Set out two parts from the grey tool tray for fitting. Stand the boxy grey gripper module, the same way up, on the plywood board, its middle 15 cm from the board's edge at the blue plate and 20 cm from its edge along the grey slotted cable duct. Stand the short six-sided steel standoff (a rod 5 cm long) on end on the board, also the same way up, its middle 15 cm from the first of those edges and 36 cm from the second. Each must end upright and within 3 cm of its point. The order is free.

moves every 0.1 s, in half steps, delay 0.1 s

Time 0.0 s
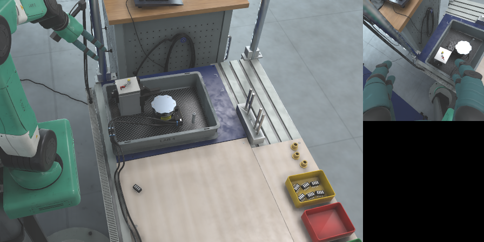C552 R432714498526584548574515435126t518426647i518574647m482574647r482426647e408630399

hold
R500504500
R500518500e500518500
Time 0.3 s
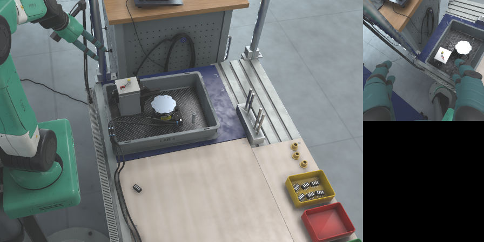C552 R432714498526584548574515435126t518426647i518574647m482574647r482426647e408630399

R500534500e500536500
R500548500e500546500
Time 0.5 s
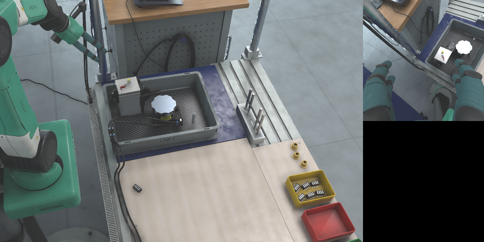C552 R432715498526584548574515435126t518426647i518574647m482574647r482426647e408631399

R500556500e500544506
R500550500e500542503
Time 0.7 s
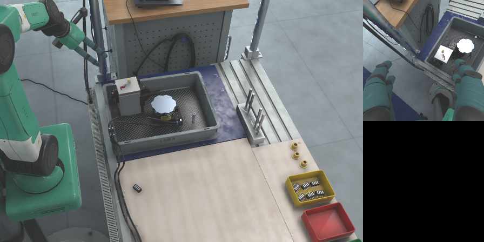C552 R432720498526584548574515435126t518426647i518574647m482574647r482426647e408636399

R500544500e500542500
R500540500e500544500
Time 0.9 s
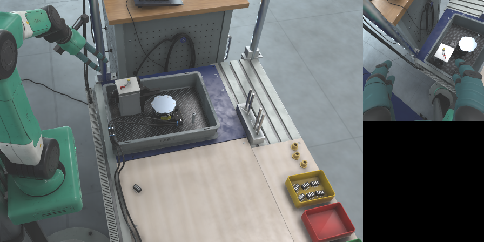C552 R432727498526584548574515435126t518426647i518574647m482574647r482426647e408641399

R500542500e500544500
R500540500e500544497
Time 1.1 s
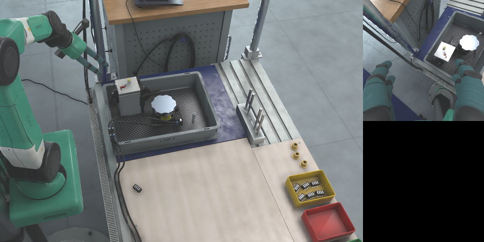C552 R432731498526584548574515435126t518426647i518574647m482574647r482426647e408645399

R500530500e500544494
R500514500
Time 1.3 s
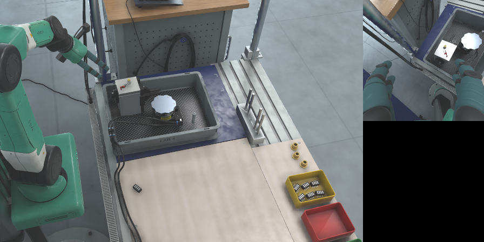C552 R432735498526584548574515435126t518426647i518574647m482574647r482426647e408650399

hold
hold
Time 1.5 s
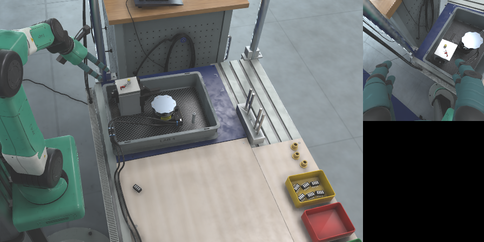C552 R432736498526584548574515435126t518426647i518574647m482574647r482426647e408653398

hold
hold
hold
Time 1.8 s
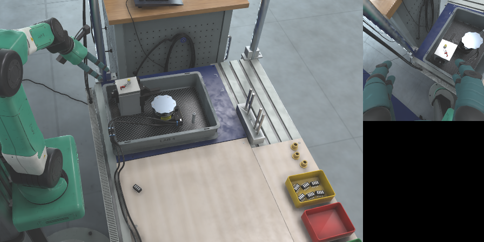C552 R432736498526584548574515435126t518426647i518574647m482574647r482426647e408653399

R520506499t500512500i500488500m500488500r500512500
R544512496497502500500
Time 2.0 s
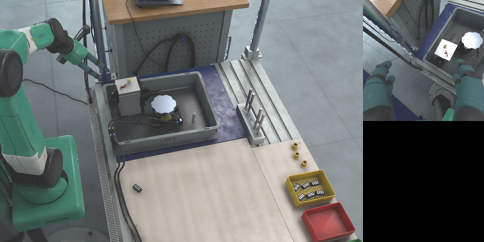C552 R432736498526584548574515435126t518427647i518573647m482573647r482427647e408653399

R573518493496504502500t500510499i500490499m500490499r500510499
R594520490493504502500t500506499i500490499m500490499r500510499
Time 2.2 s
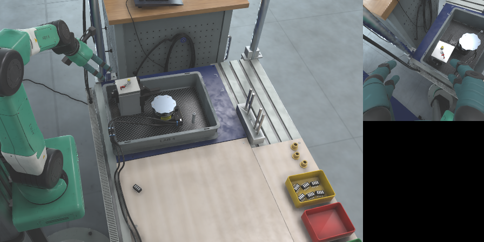C552 R436737497526584548574515434111t518436647i518564647m482564647r482436647e408653400

R610522488492506500500t500506500i500489500m500489500r500511500
R613524488490508502500t500506500i500488500m500488500r500512500
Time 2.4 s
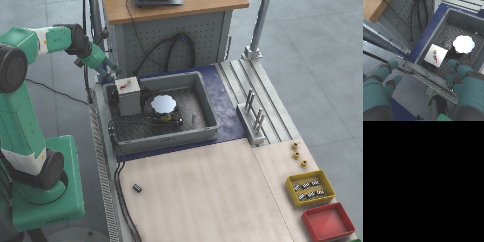C552 R445739496526585546573514433102t518440646i518559647m482559647r482441647e409653403

R613526488490508502500t500506500i500488500m500488500r500512500
R613528488489508501500t500507500i500488500m500488500r500512500
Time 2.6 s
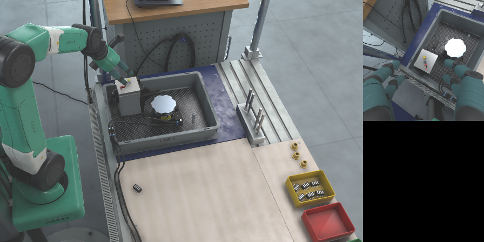C552 R460743495526587541571512430088t518445646i518549647m482549647r482451647e412653408

R613526488489508501500t500508500i500488500m500488500r500512500
R614526489487508502500t500509500i500488500m500488500r500512500
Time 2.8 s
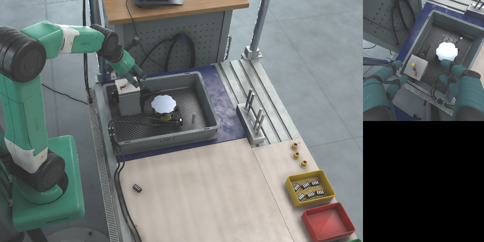C552 R472746493526589537569510428076t518450646i518542647m482542647r482458647e416654413

R613526488487508502500t500509500i500488500m500488500r500512500
R613528488489510501500t500509500i500490500m500490500r500511500
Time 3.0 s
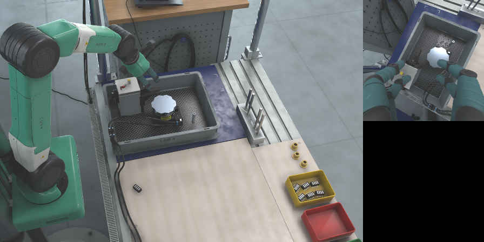C552 R480748492526591533567508426066t518454646i518537647m482537647r482463647e423655419

R613528488489508501500t500512500i500495500m500495500r500505500
R613530491489508501500t500512500i500496500m500496500r500504500
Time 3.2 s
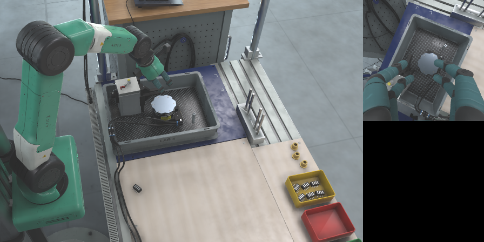C552 R495751490526593528564505423051t518461647i518529647m482529647r482472647e430658424

R609540492492506500500t500504500i500498500m500498500
R600554493493506499500t500505499i500487497m500487497r500512497
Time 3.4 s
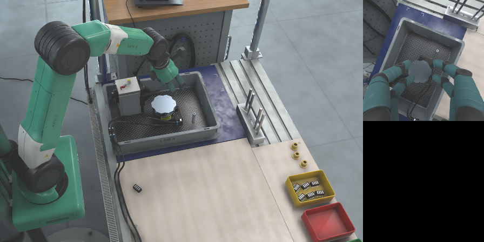C552 R507754489526594523562502422041t518469647i518527647m482527647r482473647e438661428

R588574495494504500500t500504500i500499500m500499500r500501500
R571588502t500507499i500492498m500492498r500508498
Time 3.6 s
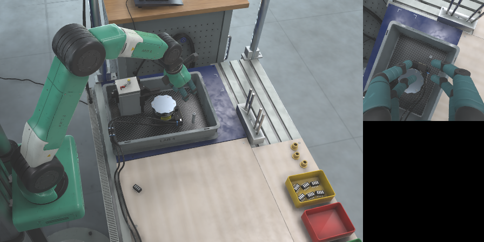C552 R517761488526594521561501421034t518471646i518521645m482521645r482479645e446666432

R550598507499502499500t500502500i500505501m500505501r500495501
R532596509
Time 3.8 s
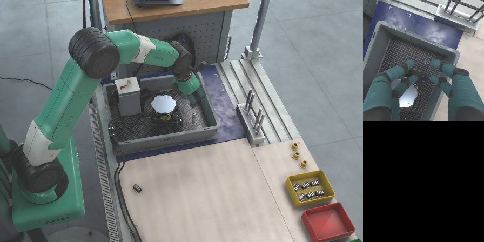C552 R524770489525595520561500420029t518475646i518520645m482520645r482480645e454671436

R516576509t500499501
R507552507
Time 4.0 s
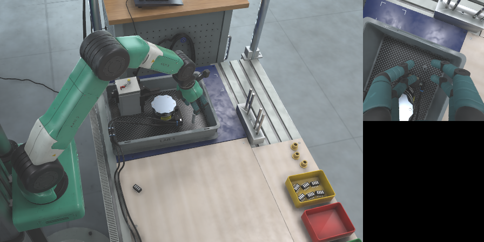C552 R526780490526595519560500420033t518474646i518524646m482524646r482476646e460676440

R503526503
hold
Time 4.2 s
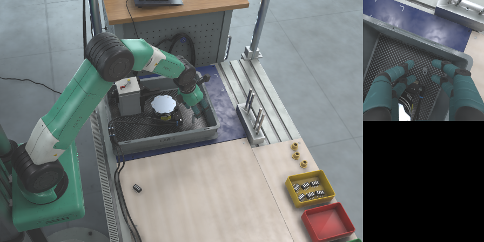C552 R527785490526595519560500420035t518474647i518525646m482525646r482475646e462679441

hold
hold
R501510501500486500500
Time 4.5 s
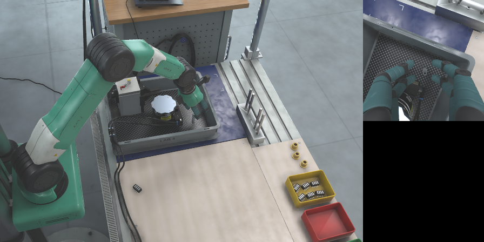C552 R527785490526595519560500420035t518474647i518525646m482525646r482475646e463680442

R504520504500470500500
R506524505500462500500
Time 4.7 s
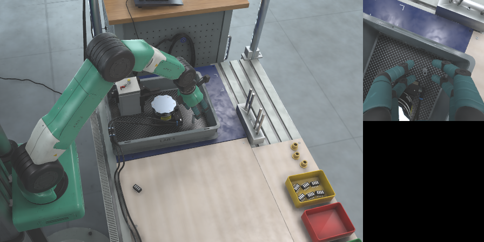C552 R527785490526595520561500421035t518474647i518525646m482525646r482475646e463680442

R504522504500462500500
R504522504500468500500
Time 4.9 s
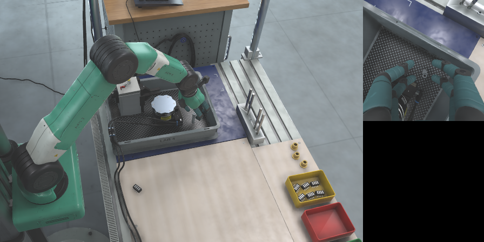C552 R528788491523595523573500431035t518474647i518525646m482525646r482475646e465682442

R504524504501478501500
R502516504503488500500
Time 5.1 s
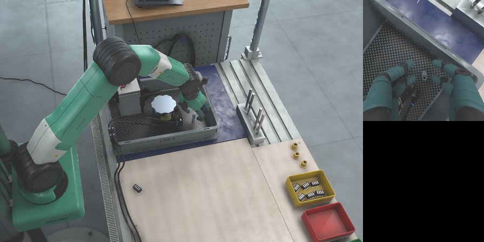C552 R528791491520595526580499441035t518474647i518525646m482525646r482475646e467684442

hold
R500500500500500500500
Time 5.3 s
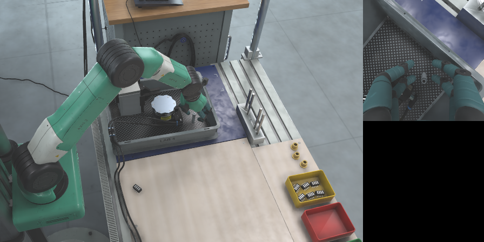C552 R528793492518594527583500445035t518474647i518525646m482525646r482475646e469685442

hold
hold
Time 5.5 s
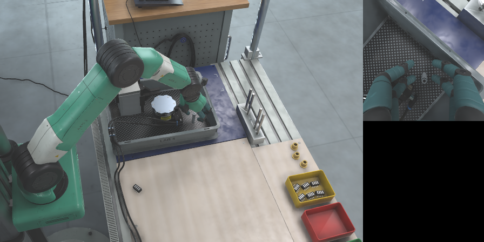C552 R528792492518594528583500445035t518474647i518525646m482525646r482475646e469685442

hold
Rt500505500i500496500m500496500r500504500
hold
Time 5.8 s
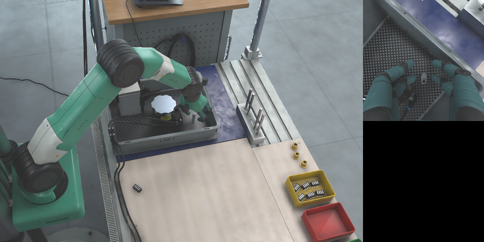C552 R528793492518594527583500445035t518474647i518525646m482525646r482475646e469685442

Rt500505500i500496500m500496500r500504500
Rt500505500i500496500m500496500r500504500
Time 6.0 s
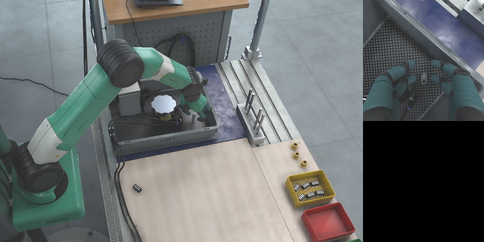C552 R528793492518594527583500445029t518478647i518523646m482523646r482477646e469685442

Rt500505500i500496500m500496500r500504500
Rt500505500i500496500m500496500r500504500
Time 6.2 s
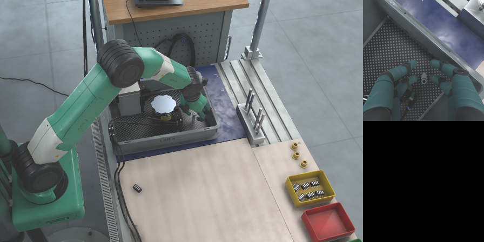C552 R528793492518594527583500445024t518481647i518521646m482521646r482479646e469685442

Rt500505500i500496500m500496500r500504500
Rt500505500i500496500m500496500r500504500
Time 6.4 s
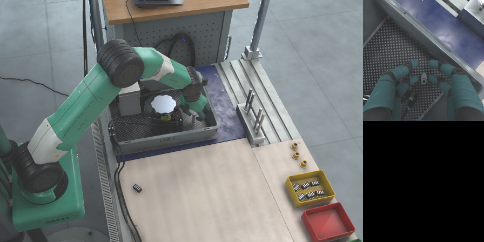C552 R528793492518594527583500445019t518483647i518519646m482519646r482481646e469685442

Rt500505500i500496500m500496500r500504500
Rt500505500i500496500m500496500r500504500
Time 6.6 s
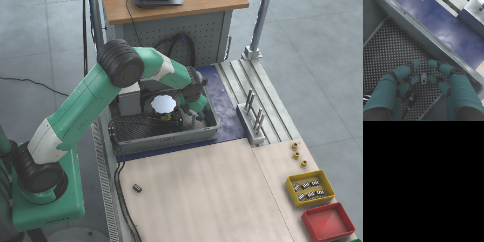C552 R528793492518594527583500445012t518487647i518516646m482516646r482484646e469685442

Rt500505500i500496500m500496500r500504500
Rt500505500i500496500m500496500r500504500
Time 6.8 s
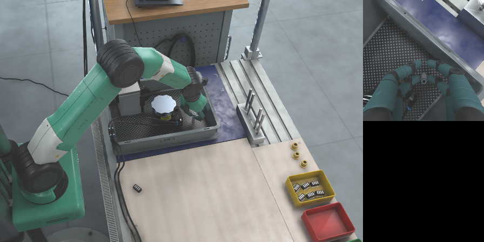C552 R528793492518594527583500445008t518490647i518514646m482514646r482486646e469685442

Rt500504500i500496500m500501500r500502500
Ri500495500m500501500r500499500
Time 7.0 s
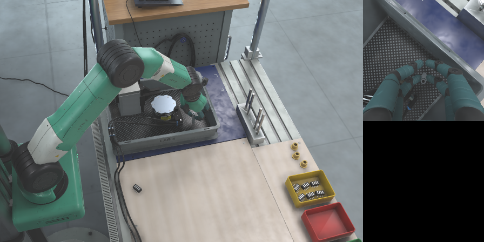C552 R528793492518594527583500445003t518493647i518512646m482513647r482487647e469685442

Ri500495500r500499500
Ri500495500
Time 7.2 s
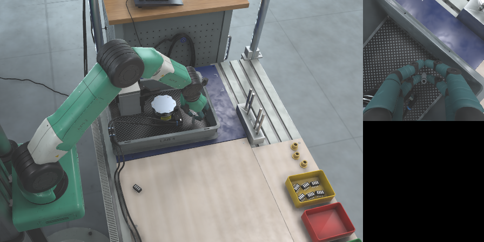C552 R528793492518594527583500445000t518495647i518510647m482514647r482488647e469685442

Rt500504498i500496498m500495498r500505498
Rt500508496i500491495m500489496r500511496
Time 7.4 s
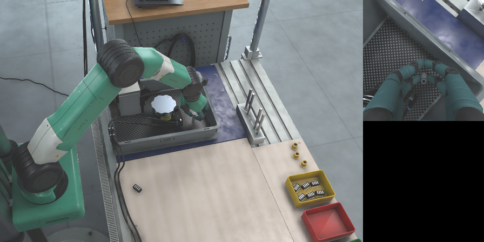C552 R528793492518594527583500445000t518495647i518508647m482514647r482487647e469685442

Rt500512494i500485492m500484493r500516493
Rt500513494i500484492m500483493r500517493
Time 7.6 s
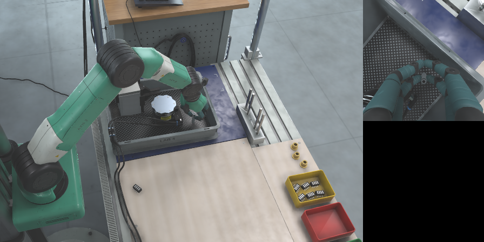C552 R528793492518594527583500445000t518496647i518508647m482512646r482489646e469685442

R500492500t500512494i500484492
R500478500m500484493r500516493
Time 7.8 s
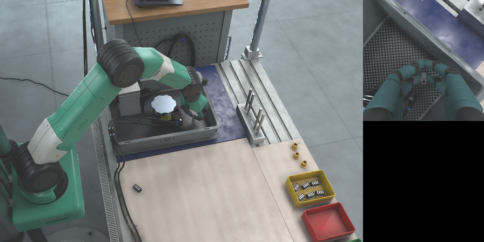C552 R528793492518594527583500445000t518497646i518507646m482511646r482489646e469685442

R499456499
R499434499
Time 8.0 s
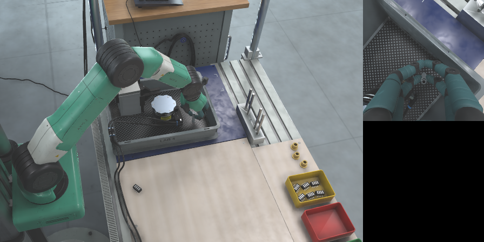C552 R528792492518594527583500445000t518497646i518508646m482511646r482489646e468684442

R502420494
R508416485
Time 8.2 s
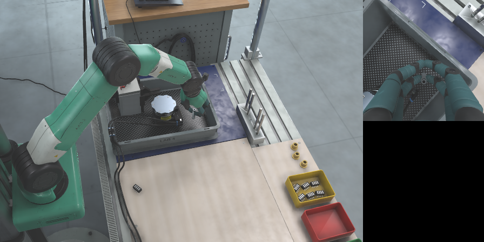C552 R528784492518594528583500445000t518497646i518508646m482511646r482489646e466681440

R511428475
R511454472
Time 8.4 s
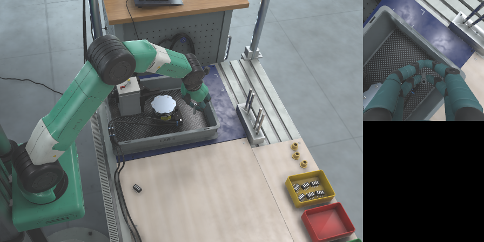C552 R529778491518594528583500445000t518497646i518508646m482511646r482489646e463678437

R510478477
hold
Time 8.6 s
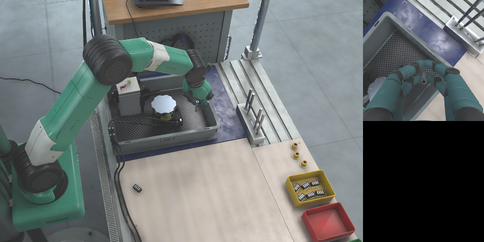C552 R530770488518594528583500445000t518497646i518508646m482511646r482489646e462676435

hold
hold
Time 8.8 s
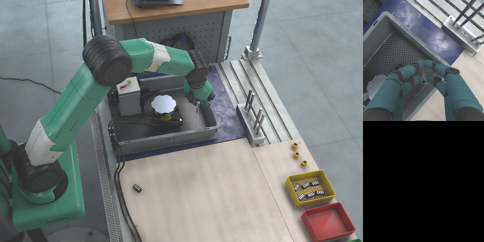C552 R531769486518594528583500445000t518497646i518508646m482511646r482489646e462675434

R509500484500504500500
R518498462500510500500
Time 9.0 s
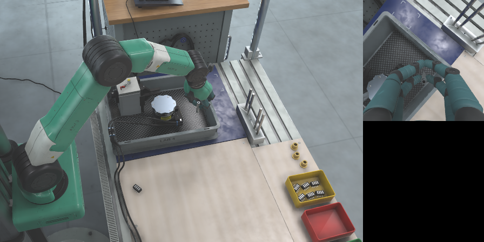C552 R531769486518594528583500445000t518497646i518508646m482511646r482489646e462675434

R529498437500518500500
R535498421500526500500
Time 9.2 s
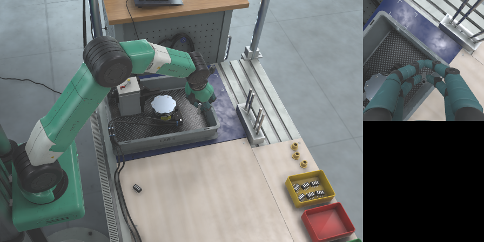C552 R532769483519594527581500442000t518497646i518508646m482511646r482489646e462675432

R540498415500534500500
R540498415500536500500
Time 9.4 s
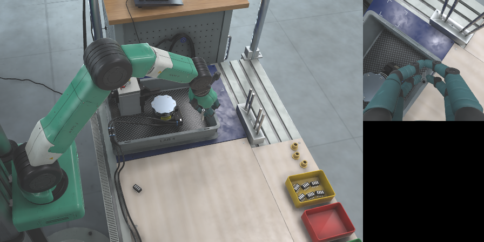C552 R536769475521594525576500435000t518497646i518508646m482511646r482489646e463674429

R539498420499538499500
R537498423499538499500
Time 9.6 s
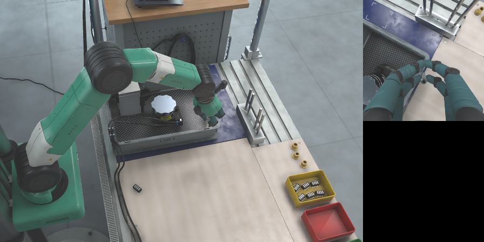C552 R539769468523594523569501428000t518497646i518508646m482511646r482489646e464674425

R537498423500538500500
R538498421499538501500
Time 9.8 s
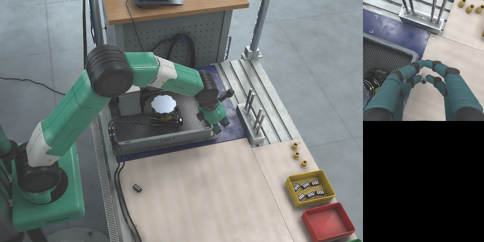C552 R543769460527594520559500419000t518497646i518508646m482511646r482489646e465673422

R542506420499538501500
R542520420499536499500
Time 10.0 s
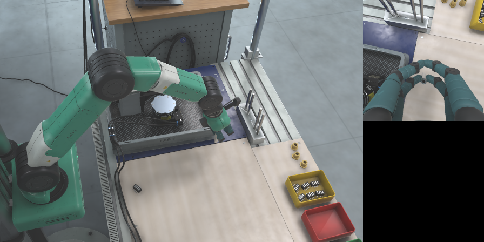C552 R548769449529594515545501410000t518497646i518508646m482511646r482489646e466674420

R538546424499534499500
R532566434499528499500
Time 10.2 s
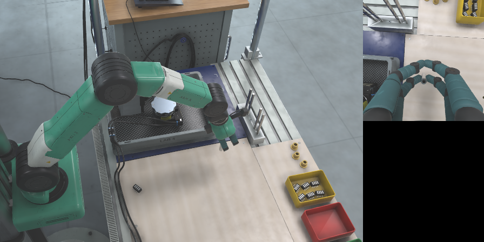C552 R553770441531594511532500405000t518497646i518508646m482511646r482489646e469675417

R521582455500518500500
R511584475
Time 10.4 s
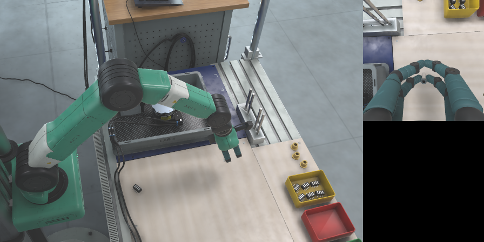C552 R556777434532594507522500402000t518497646i518508646m482511646r482489646e473678415

R504572490
R500550497
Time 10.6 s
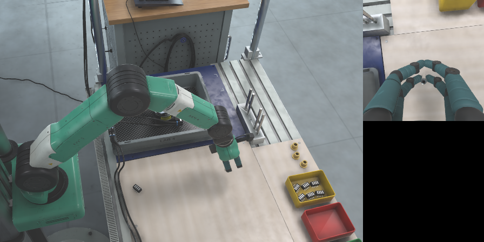C552 R558786431532595507519500402000t518497646i518508646m482511646r482489646e477682415

R500532500
R500522500
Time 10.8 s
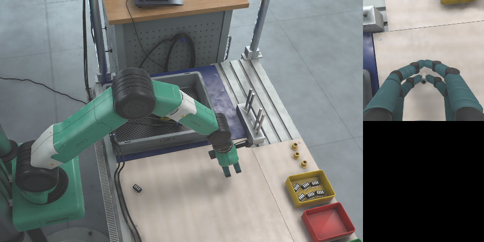C552 R558791430532595507519500402000t518497646i518508646m482511646r482489646e480685415

R500512500
hold
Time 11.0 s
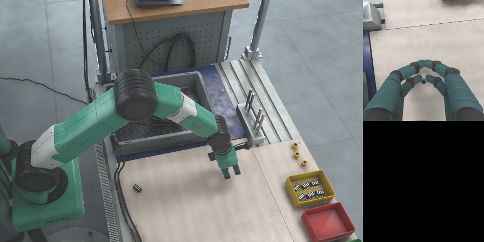C552 R558794430532594506519500402000t518497646i518508646m482511646r482489646e481686415

hold
hold
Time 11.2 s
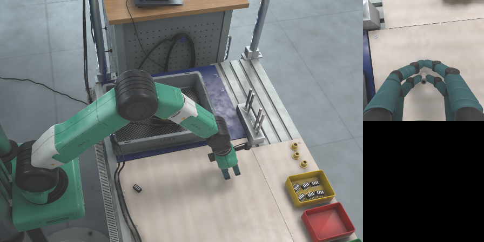C552 R558795430532594506519500402000t518497646i518508646m482511646r482489646e481686415

Rt500510494i500485492m500485493r500515493
Rt500496500i500499498m500498498r500502498
Rt500475503i500526502m500523502r500476502
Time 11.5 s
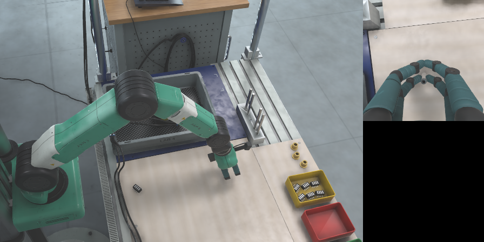C552 R558795430532594506519500402000t518497646i518508646m482511646r482489646e481686415

Rt500455501i500539502m500540501r500460501
Rt500462500i500543500m500539500r500460500
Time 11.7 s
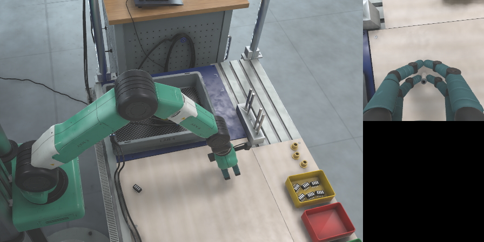C552 R558795430532594506519500402007t518489647i518512646m482516646r482485646e481686415

Rt500474497
hold
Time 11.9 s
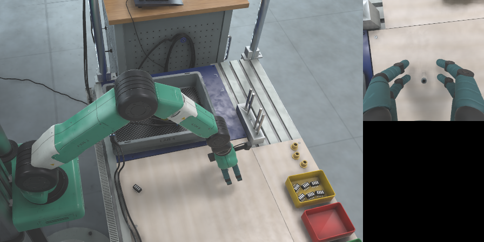C552 R558794430532594506519500402056t518463649i518535649m482539648r482462648e481686415

Rt500494499
hold
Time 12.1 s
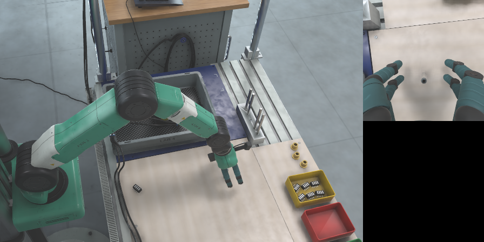C552 R558794430532594506519500402090t518447646i518553647m482553647r482446647e481686415

hold
hold
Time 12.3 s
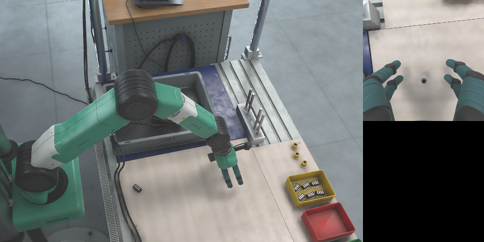C552 R558794430532594506519500402093t518445646i518555646m482554646r482445646e481686415

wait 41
R500480500
R499456501
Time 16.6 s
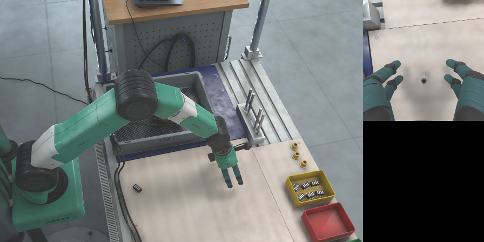C552 R558794430532594506519500402093t518445646i518555646m482554646r482445646e481686415

R493424505
R481408512
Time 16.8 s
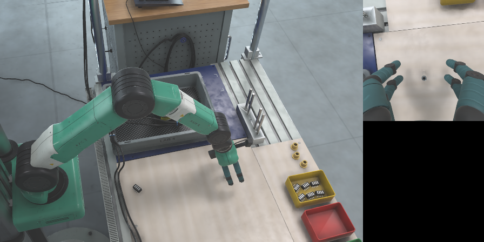C552 R557789430532594506519500402093t518445646i518555646m482554646r482445646e479684415

R458412532
R434432551499498501500
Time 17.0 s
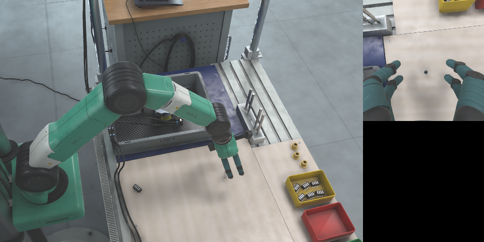C552 R555778432533594507519500402093t518445646i518555646m482554646r482445646e474679415

R417452563499496501500
R410464568
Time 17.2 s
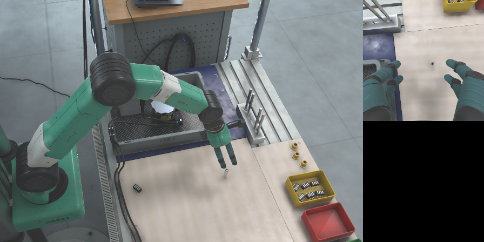C552 R550773436532594506520500402093t518445646i518555646m482554646r482445646e467674416

R409470566500496500500
R409470566
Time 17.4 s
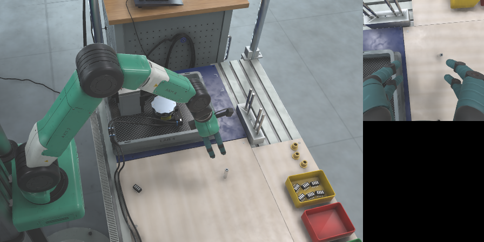C552 R538769445532594507521500402093t518445646i518555646m482554646r482445646e460669419

R408470568500496503500
R406472569500496503500
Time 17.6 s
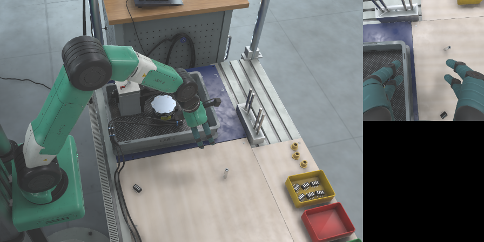C552 R531766450533594507522499402093t518445646i518555646m482554646r482445646e453665420

R409472566500496503500
R410470565500496503500
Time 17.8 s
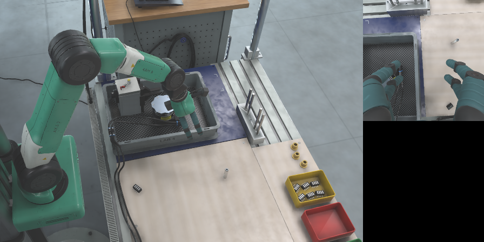C552 R519763459532594507524499403093t518445646i518555646m482554646r482445646e446663422

R409468566500494503500
R408470568
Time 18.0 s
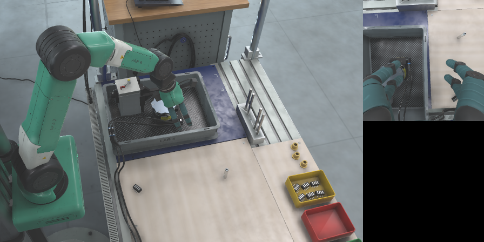C552 R509759466531595508525500403093t518445646i518555646m482554646r482445646e440660423

R409470566501496501500
R409474563500496503500
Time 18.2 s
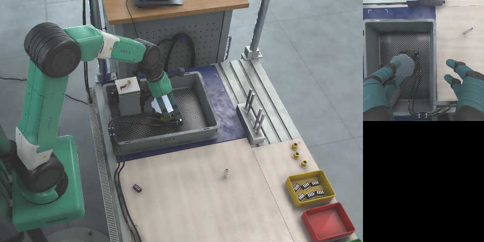C552 R502757471531595508526500404093t518445646i518555646m482554646r482445646e434659423

R406480566500496503500
R405488571500496503500
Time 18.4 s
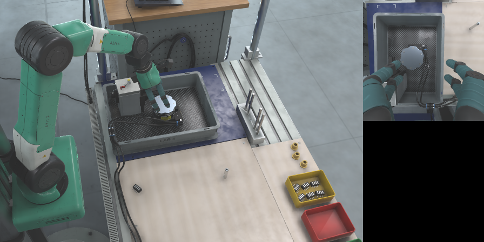C552 R490753479530595508528500404093t518445646i518555646m482554646r482445646e429658424

R406500572
R409512569500496500500
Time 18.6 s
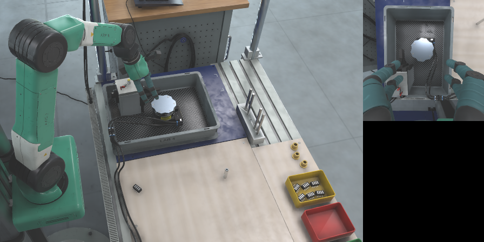C552 R480752487530595509529500404093t518445646i518555646m482554646r482445646e425657425

R415522566
R419528561
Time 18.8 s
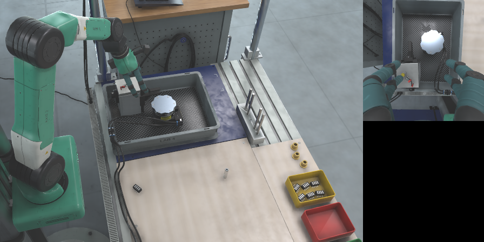C552 R471754494530595509530499405093t518445646i518555646m482554646r482445646e423658428

R436526548
R458520532
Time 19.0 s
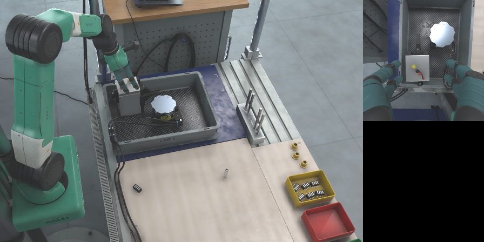C552 R465756499530595509530499405093t518445646i518555646m482554646r482445646e421659432

R480510514
hold
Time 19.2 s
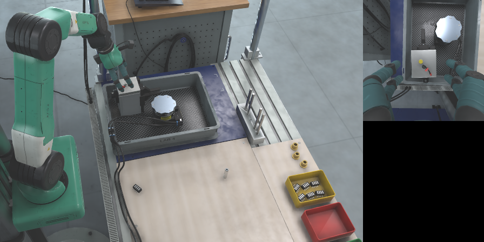C552 R460759502530595509530499405093t518445646i518555646m482554646r482445646e420660435

hold
hold
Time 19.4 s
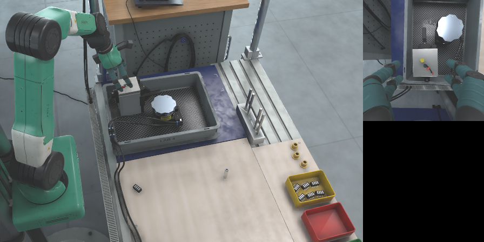C552 R459759503530595509530500405093t518445646i518555646m482554646r482445646e420660436

hold
R504514501
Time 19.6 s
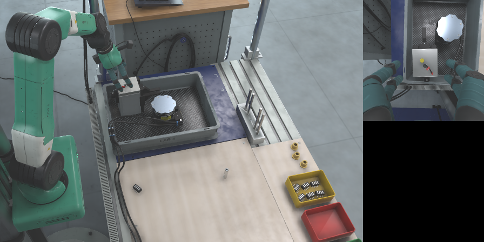C552 R459759503530595509530500405093t518445646i518555646m482554646r482445646e420660436

R510530501
R516550503
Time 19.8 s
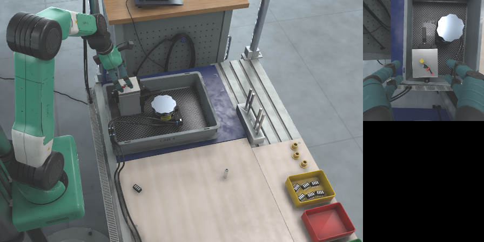C552 R459761503530595509530500405093t518445646i518555646m482554646r482445646e420660436

R520562504
R517562505
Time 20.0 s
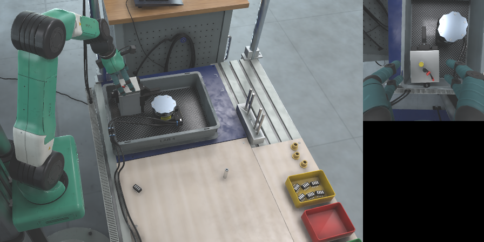C552 R461766503530595509530500405093t518445646i518555646m482554646r482445646e422661439

R516554503
R511540502
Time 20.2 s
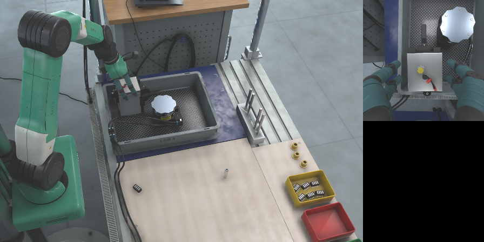C552 R463771504530595509530500405093t518445646i518555646m482554646r482445646e424664443

R508528500
R504514501
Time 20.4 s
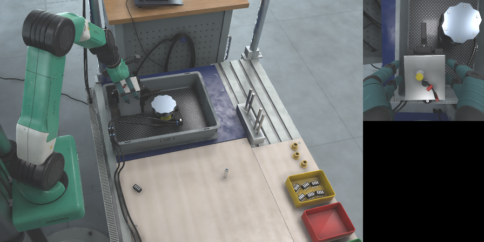C552 R464776504530595509530500405093t518445646i518555646m482554646r482445646e426665446

hold
hold
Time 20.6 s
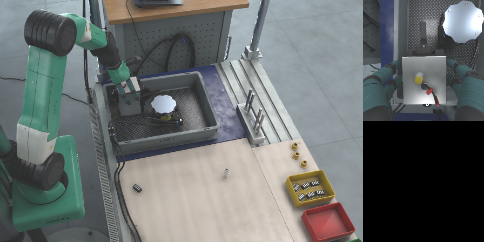C552 R465778504530595509530500405093t518445646i518555646m482554646r482445646e426666447

hold
Rt500509500i500494500m500494500r500506500
hold
Rt500506500i500494500m500494500r500506500
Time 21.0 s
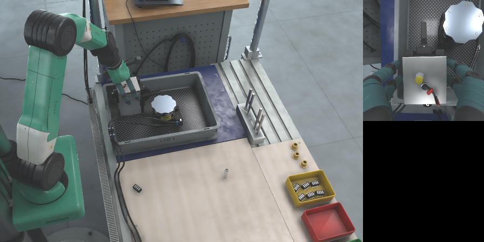C552 R465778504530595509530500405090t518447646i518554646m482553646r482446646e426666447

Rt500500501i500494500m500494500r500506500
Rt500499500i500494500m500494500r500506500
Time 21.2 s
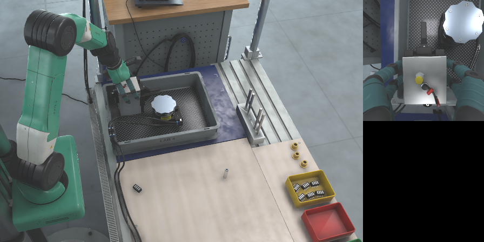C552 R465778504530595509530500405080t518453646i518549646m482549646r482451646e426666447

Rt500501500i500494500m500494500r500506500
Rt500503499i500494500m500495500r500505500
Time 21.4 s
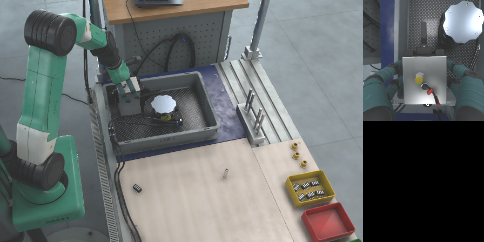C552 R465778504530595509530500405078t518452647i518547646m482546646r482453646e426666447

Rt500503500i500500501m500500501r500505500
Rt500504500i500501500m500501500r500505500
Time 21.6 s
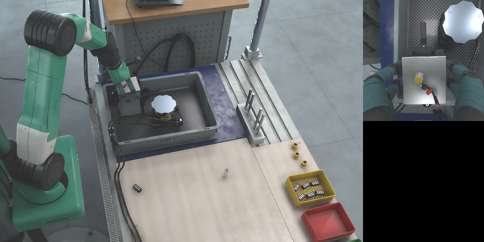C552 R465778504530595509530500405075t518453647i518545646m482544646r482457646e426666447

Rt500505500r500500501
Rt500505500r500499500
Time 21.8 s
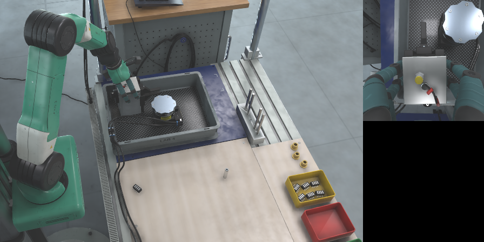C552 R465778504530595509530500405073t518456646i518545647m482545647r482459646e426666447

Rt500505500
Rt500501500r500501500
Rt500510499i500483499m500483499r500516498
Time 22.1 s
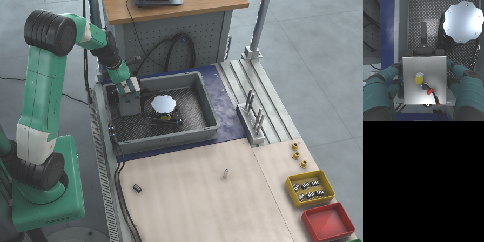C552 R465778504530595509530500405070t518460646i518546646m482546646r482458647e426666447

Rt500521496i500467494m500467494r500532493
Rt500529492i500457488m500457488r500541487
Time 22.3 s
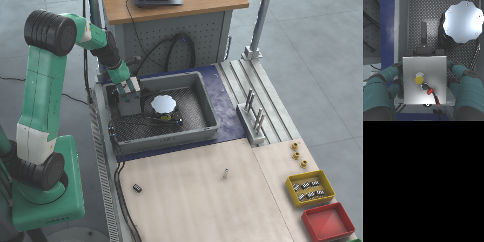C552 R465778504530595509531500405067t518461646i518544646m482544646r482461647e426666447

R500494500t500529492i500458489
R500480500m500459489
R500460500
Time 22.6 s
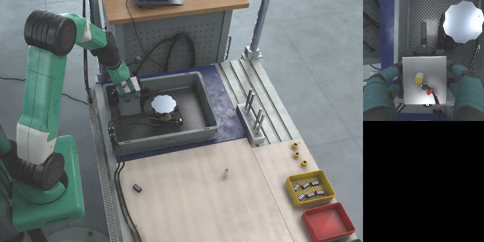C552 R465777504530595509530500405065t518462646i518543646m482543646r482461646e426666447

R500436500
R499412499
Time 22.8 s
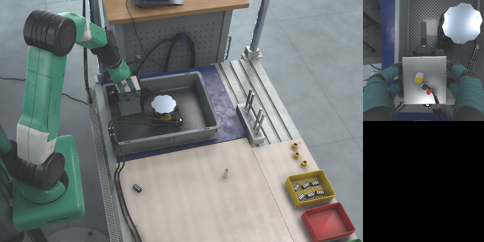C552 R465775504530595509531499405065t518462646i518543646m482543646r482461646e426665445

R499398499
R497398497
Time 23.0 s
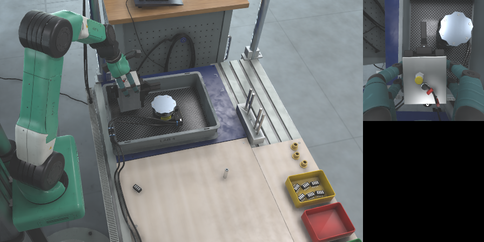C552 R465768504530595509530500405065t518462646i518543646m482543646r482461647e424663441

R500408494
R505426491
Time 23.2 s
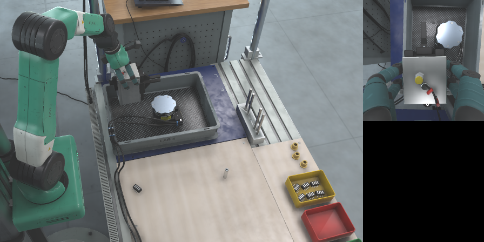C552 R465760504530595509530500405065t518462646i518543646m482543646r482461646e422660437

R509446487
R508468485
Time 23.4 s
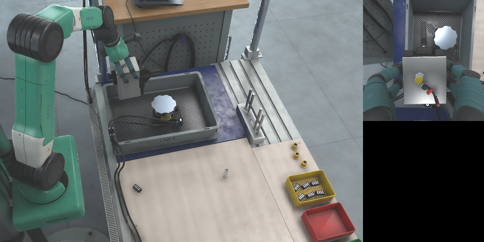C552 R465750503530595509531500405065t518462646i518543646m482543646r482461646e421659433

hold
hold
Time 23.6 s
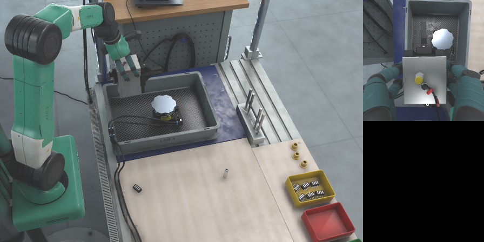C552 R466747502530595509531500405065t518462646i518543646m482543646r482461646e421658431

hold
hold
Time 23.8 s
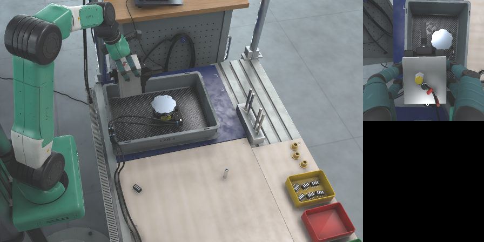C552 R466747502530595509530500405065t518462646i518543646m482543646r482461646e421658431

R509492481500502500500
R522492460
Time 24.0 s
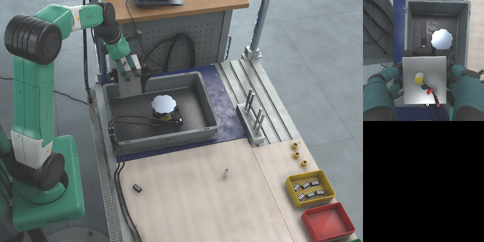C552 R466747502530595509530500405065t518462646i518543646m482543646r482461646e421658431

R540490431500506500500
R552490412500508500500
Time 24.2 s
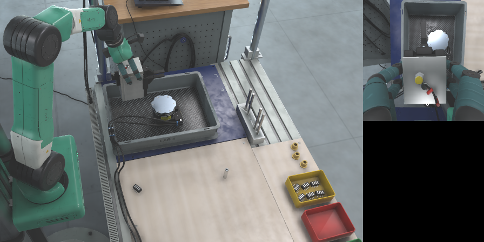C552 R470747497530595509529500404065t518461646i518543646m482543646r482461646e421658429

R558492402500510500500
R559492400500510500500
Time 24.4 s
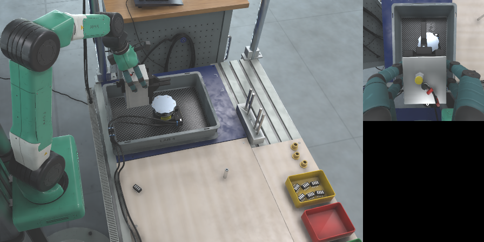C552 R474747490530595508527500404065t518461646i518543646m482543646r482461646e421656424

R559492400499512499500
R559492400499514499500
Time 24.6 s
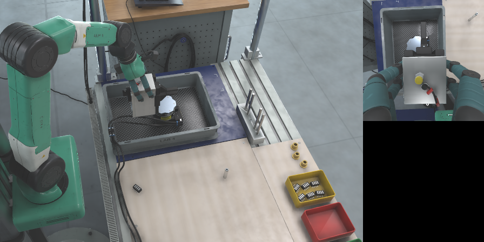C552 R482747477530595507523500403065t518461646i518543646m482543646r482461646e421655419

R559492400499514499500
R559492400500514500500
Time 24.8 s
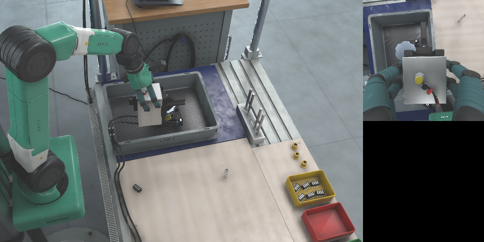C552 R488747466530595506518500402065t518461646i518543646m482543646r482461646e421655415

R559492400500514500500
R559494400499514499500
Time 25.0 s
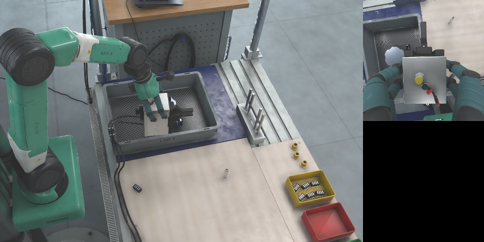C552 R495747456530595505513501401065t518462646i518543646m482543646r482461646e422654412

R561494402497512500500
R559494403497512500500
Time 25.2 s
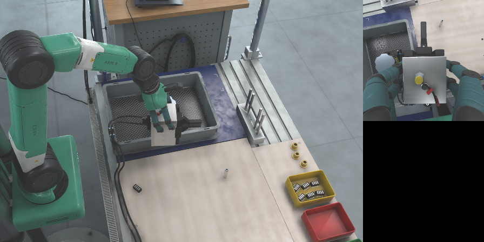C552 R501747446531595503508501400065t518462646i518543646m482543646r482461646e423654410

R560506406499512499500
R557524409499510499500
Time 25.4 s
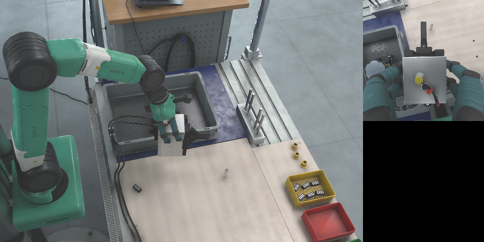C552 R506748438530595502505500400065t518462646i518543646m482543646r482461646e425654409

R548554422499506499500
R536578438499504499500
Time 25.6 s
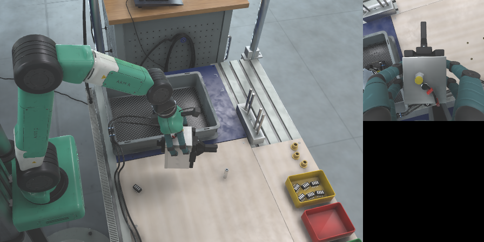C552 R512750428530595501501500400065t518462646i518543646m482543646r482461646e429655408

R519594463
R507594483
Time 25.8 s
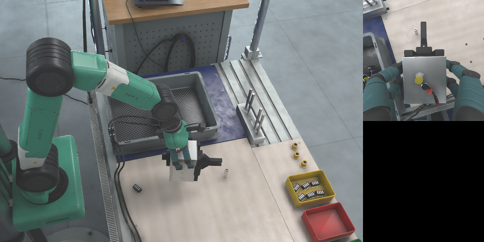C552 R516759421531595500500500400065t518462646i518543646m482543646r482461646e436657407

R501576496
R499552501
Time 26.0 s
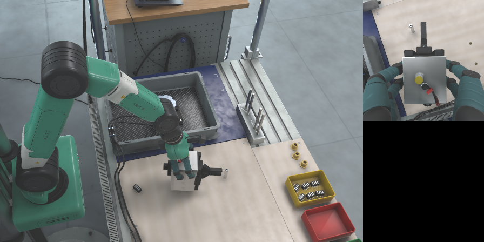C552 R518772419531595500500500400065t518462646i518543646m482543646r482461647e443659408

R496532502
R496518502
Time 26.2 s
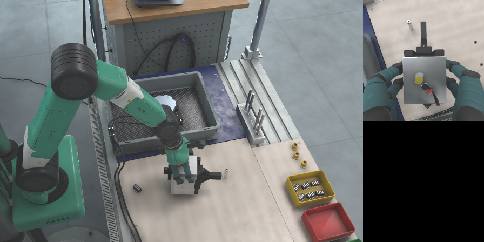C552 R518776419531595500500500400065t518462646i518543646m482543646r482461646e448661409

R497504500
R497496500
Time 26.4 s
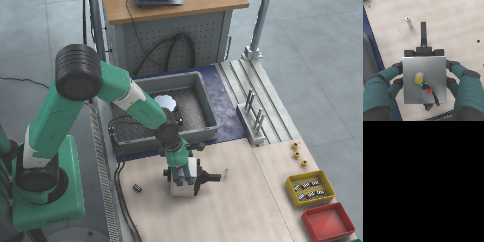C552 R518779419531595500500500400065t518462646i518543646m482543646r482461646e450662409

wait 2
R499502501t500515497i500478497m500478497r500521496
Rt499500500i500500501m500500501r500501500
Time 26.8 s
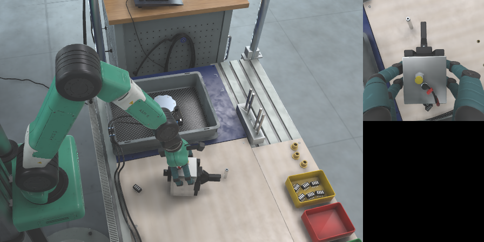C552 R518779419531595500500500400065t518462646i518543646m482543646r482461646e450662409

Rt500498500i500502500m500502500r500498500
Rt500496500i500503500m500503500r500496500
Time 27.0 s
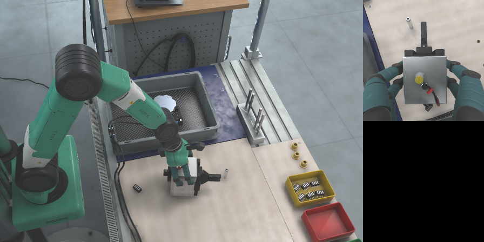C552 R518779419531595499500500400068t518460646i518545647m482545647r482460647e450662410

Rt500489500i500509500m500509500r500489500
Rt500480500i500520499m500520499r500480500
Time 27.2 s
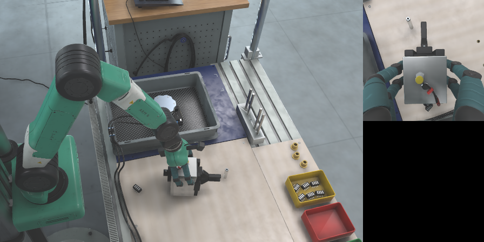C552 R518779419531595499500500400071t518459646i518546647m482546647r482459647e450662410

Rt500484500i500514500m500514500r500484500
Ri500505500m500505500
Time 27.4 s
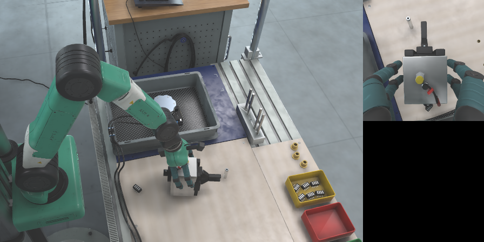C552 R518780419531595499500500400099t518444647i518559647m482559647r482445647e450662410

Rm500499500
Ri500498500
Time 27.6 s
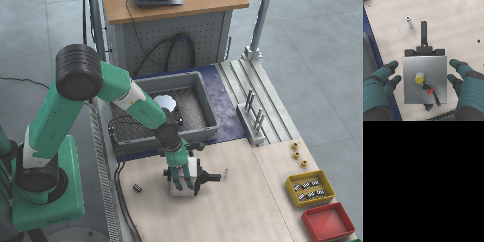C552 R518780419531595500500500400105t518440646i518561647m482561647r482441647e450662410

hold
hold
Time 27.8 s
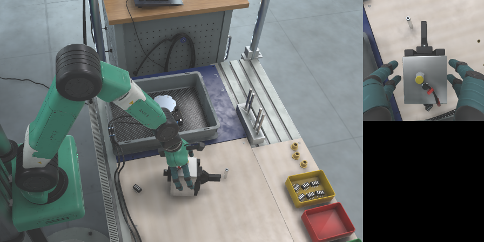C552 R518780419531595500500500400104t518440646i518560647m482560647r482440647e450662410

R500492500
R500478500
R499456499
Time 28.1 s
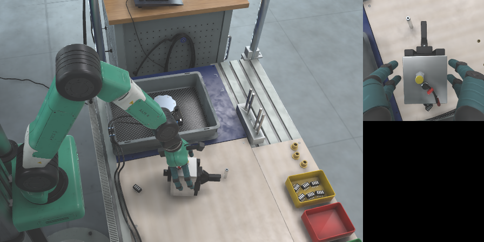C552 R518780419531595500500500400104t518440646i518560647m482560647r482440647e450662410

R496436499501500499500
R494420500500500494500
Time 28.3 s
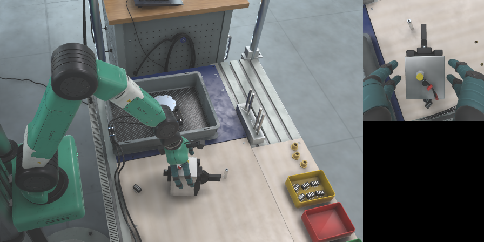C552 R517775419531595499500500400104t518440646i518560647m482560647r482440647e447661409

R494410500500500492500
R494410500499500489500
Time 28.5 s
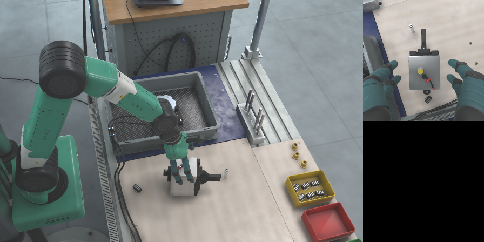C552 R517769419532595500499500400104t518440646i518560647m482560647r482440647e440658408

R494416500499500489500
R494432500500500492500
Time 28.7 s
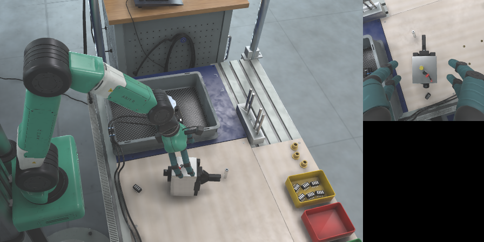C552 R517760419535594500500500400104t518440646i518560647m482560647r482440647e433656406

R497450500
R500470500501500499500
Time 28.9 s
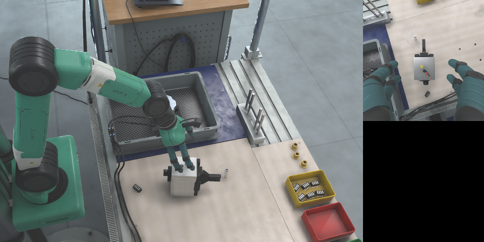C552 R516750419540592499500499400104t518440646i518560647m482560647r482440647e427655405

R500488500
R500498500
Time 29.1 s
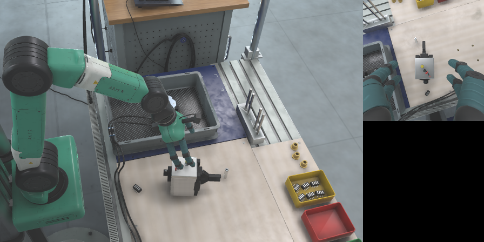C552 R516746419540592500500500400104t518440646i518560647m482560647r482440647e425654405

hold
hold
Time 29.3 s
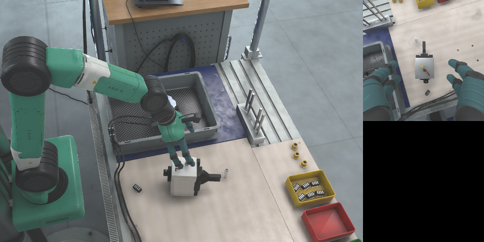C552 R516746419540592500500500400104t518440646i518560647m482560647r482440647e425654405

hold
hold
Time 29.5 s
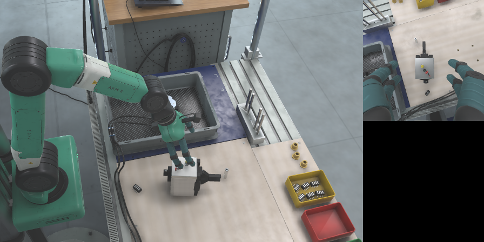C552 R516746419540592500500500400104t518440646i518560647m482560647r482440647e425654405

hold
hold
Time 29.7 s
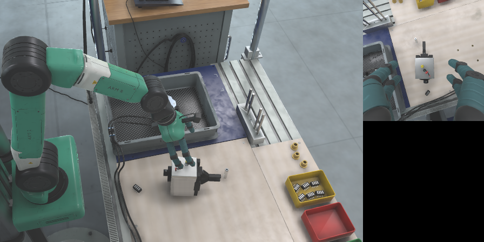C552 R516746419540592500500500400104t518440646i518560647m482560647r482440647e425654405

hold
hold
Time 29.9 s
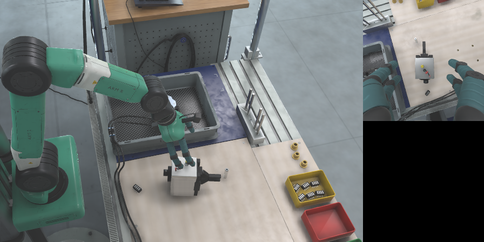C552 R516746419540592500500500400104t518440646i518560647m482560647r482440647e425654405

done
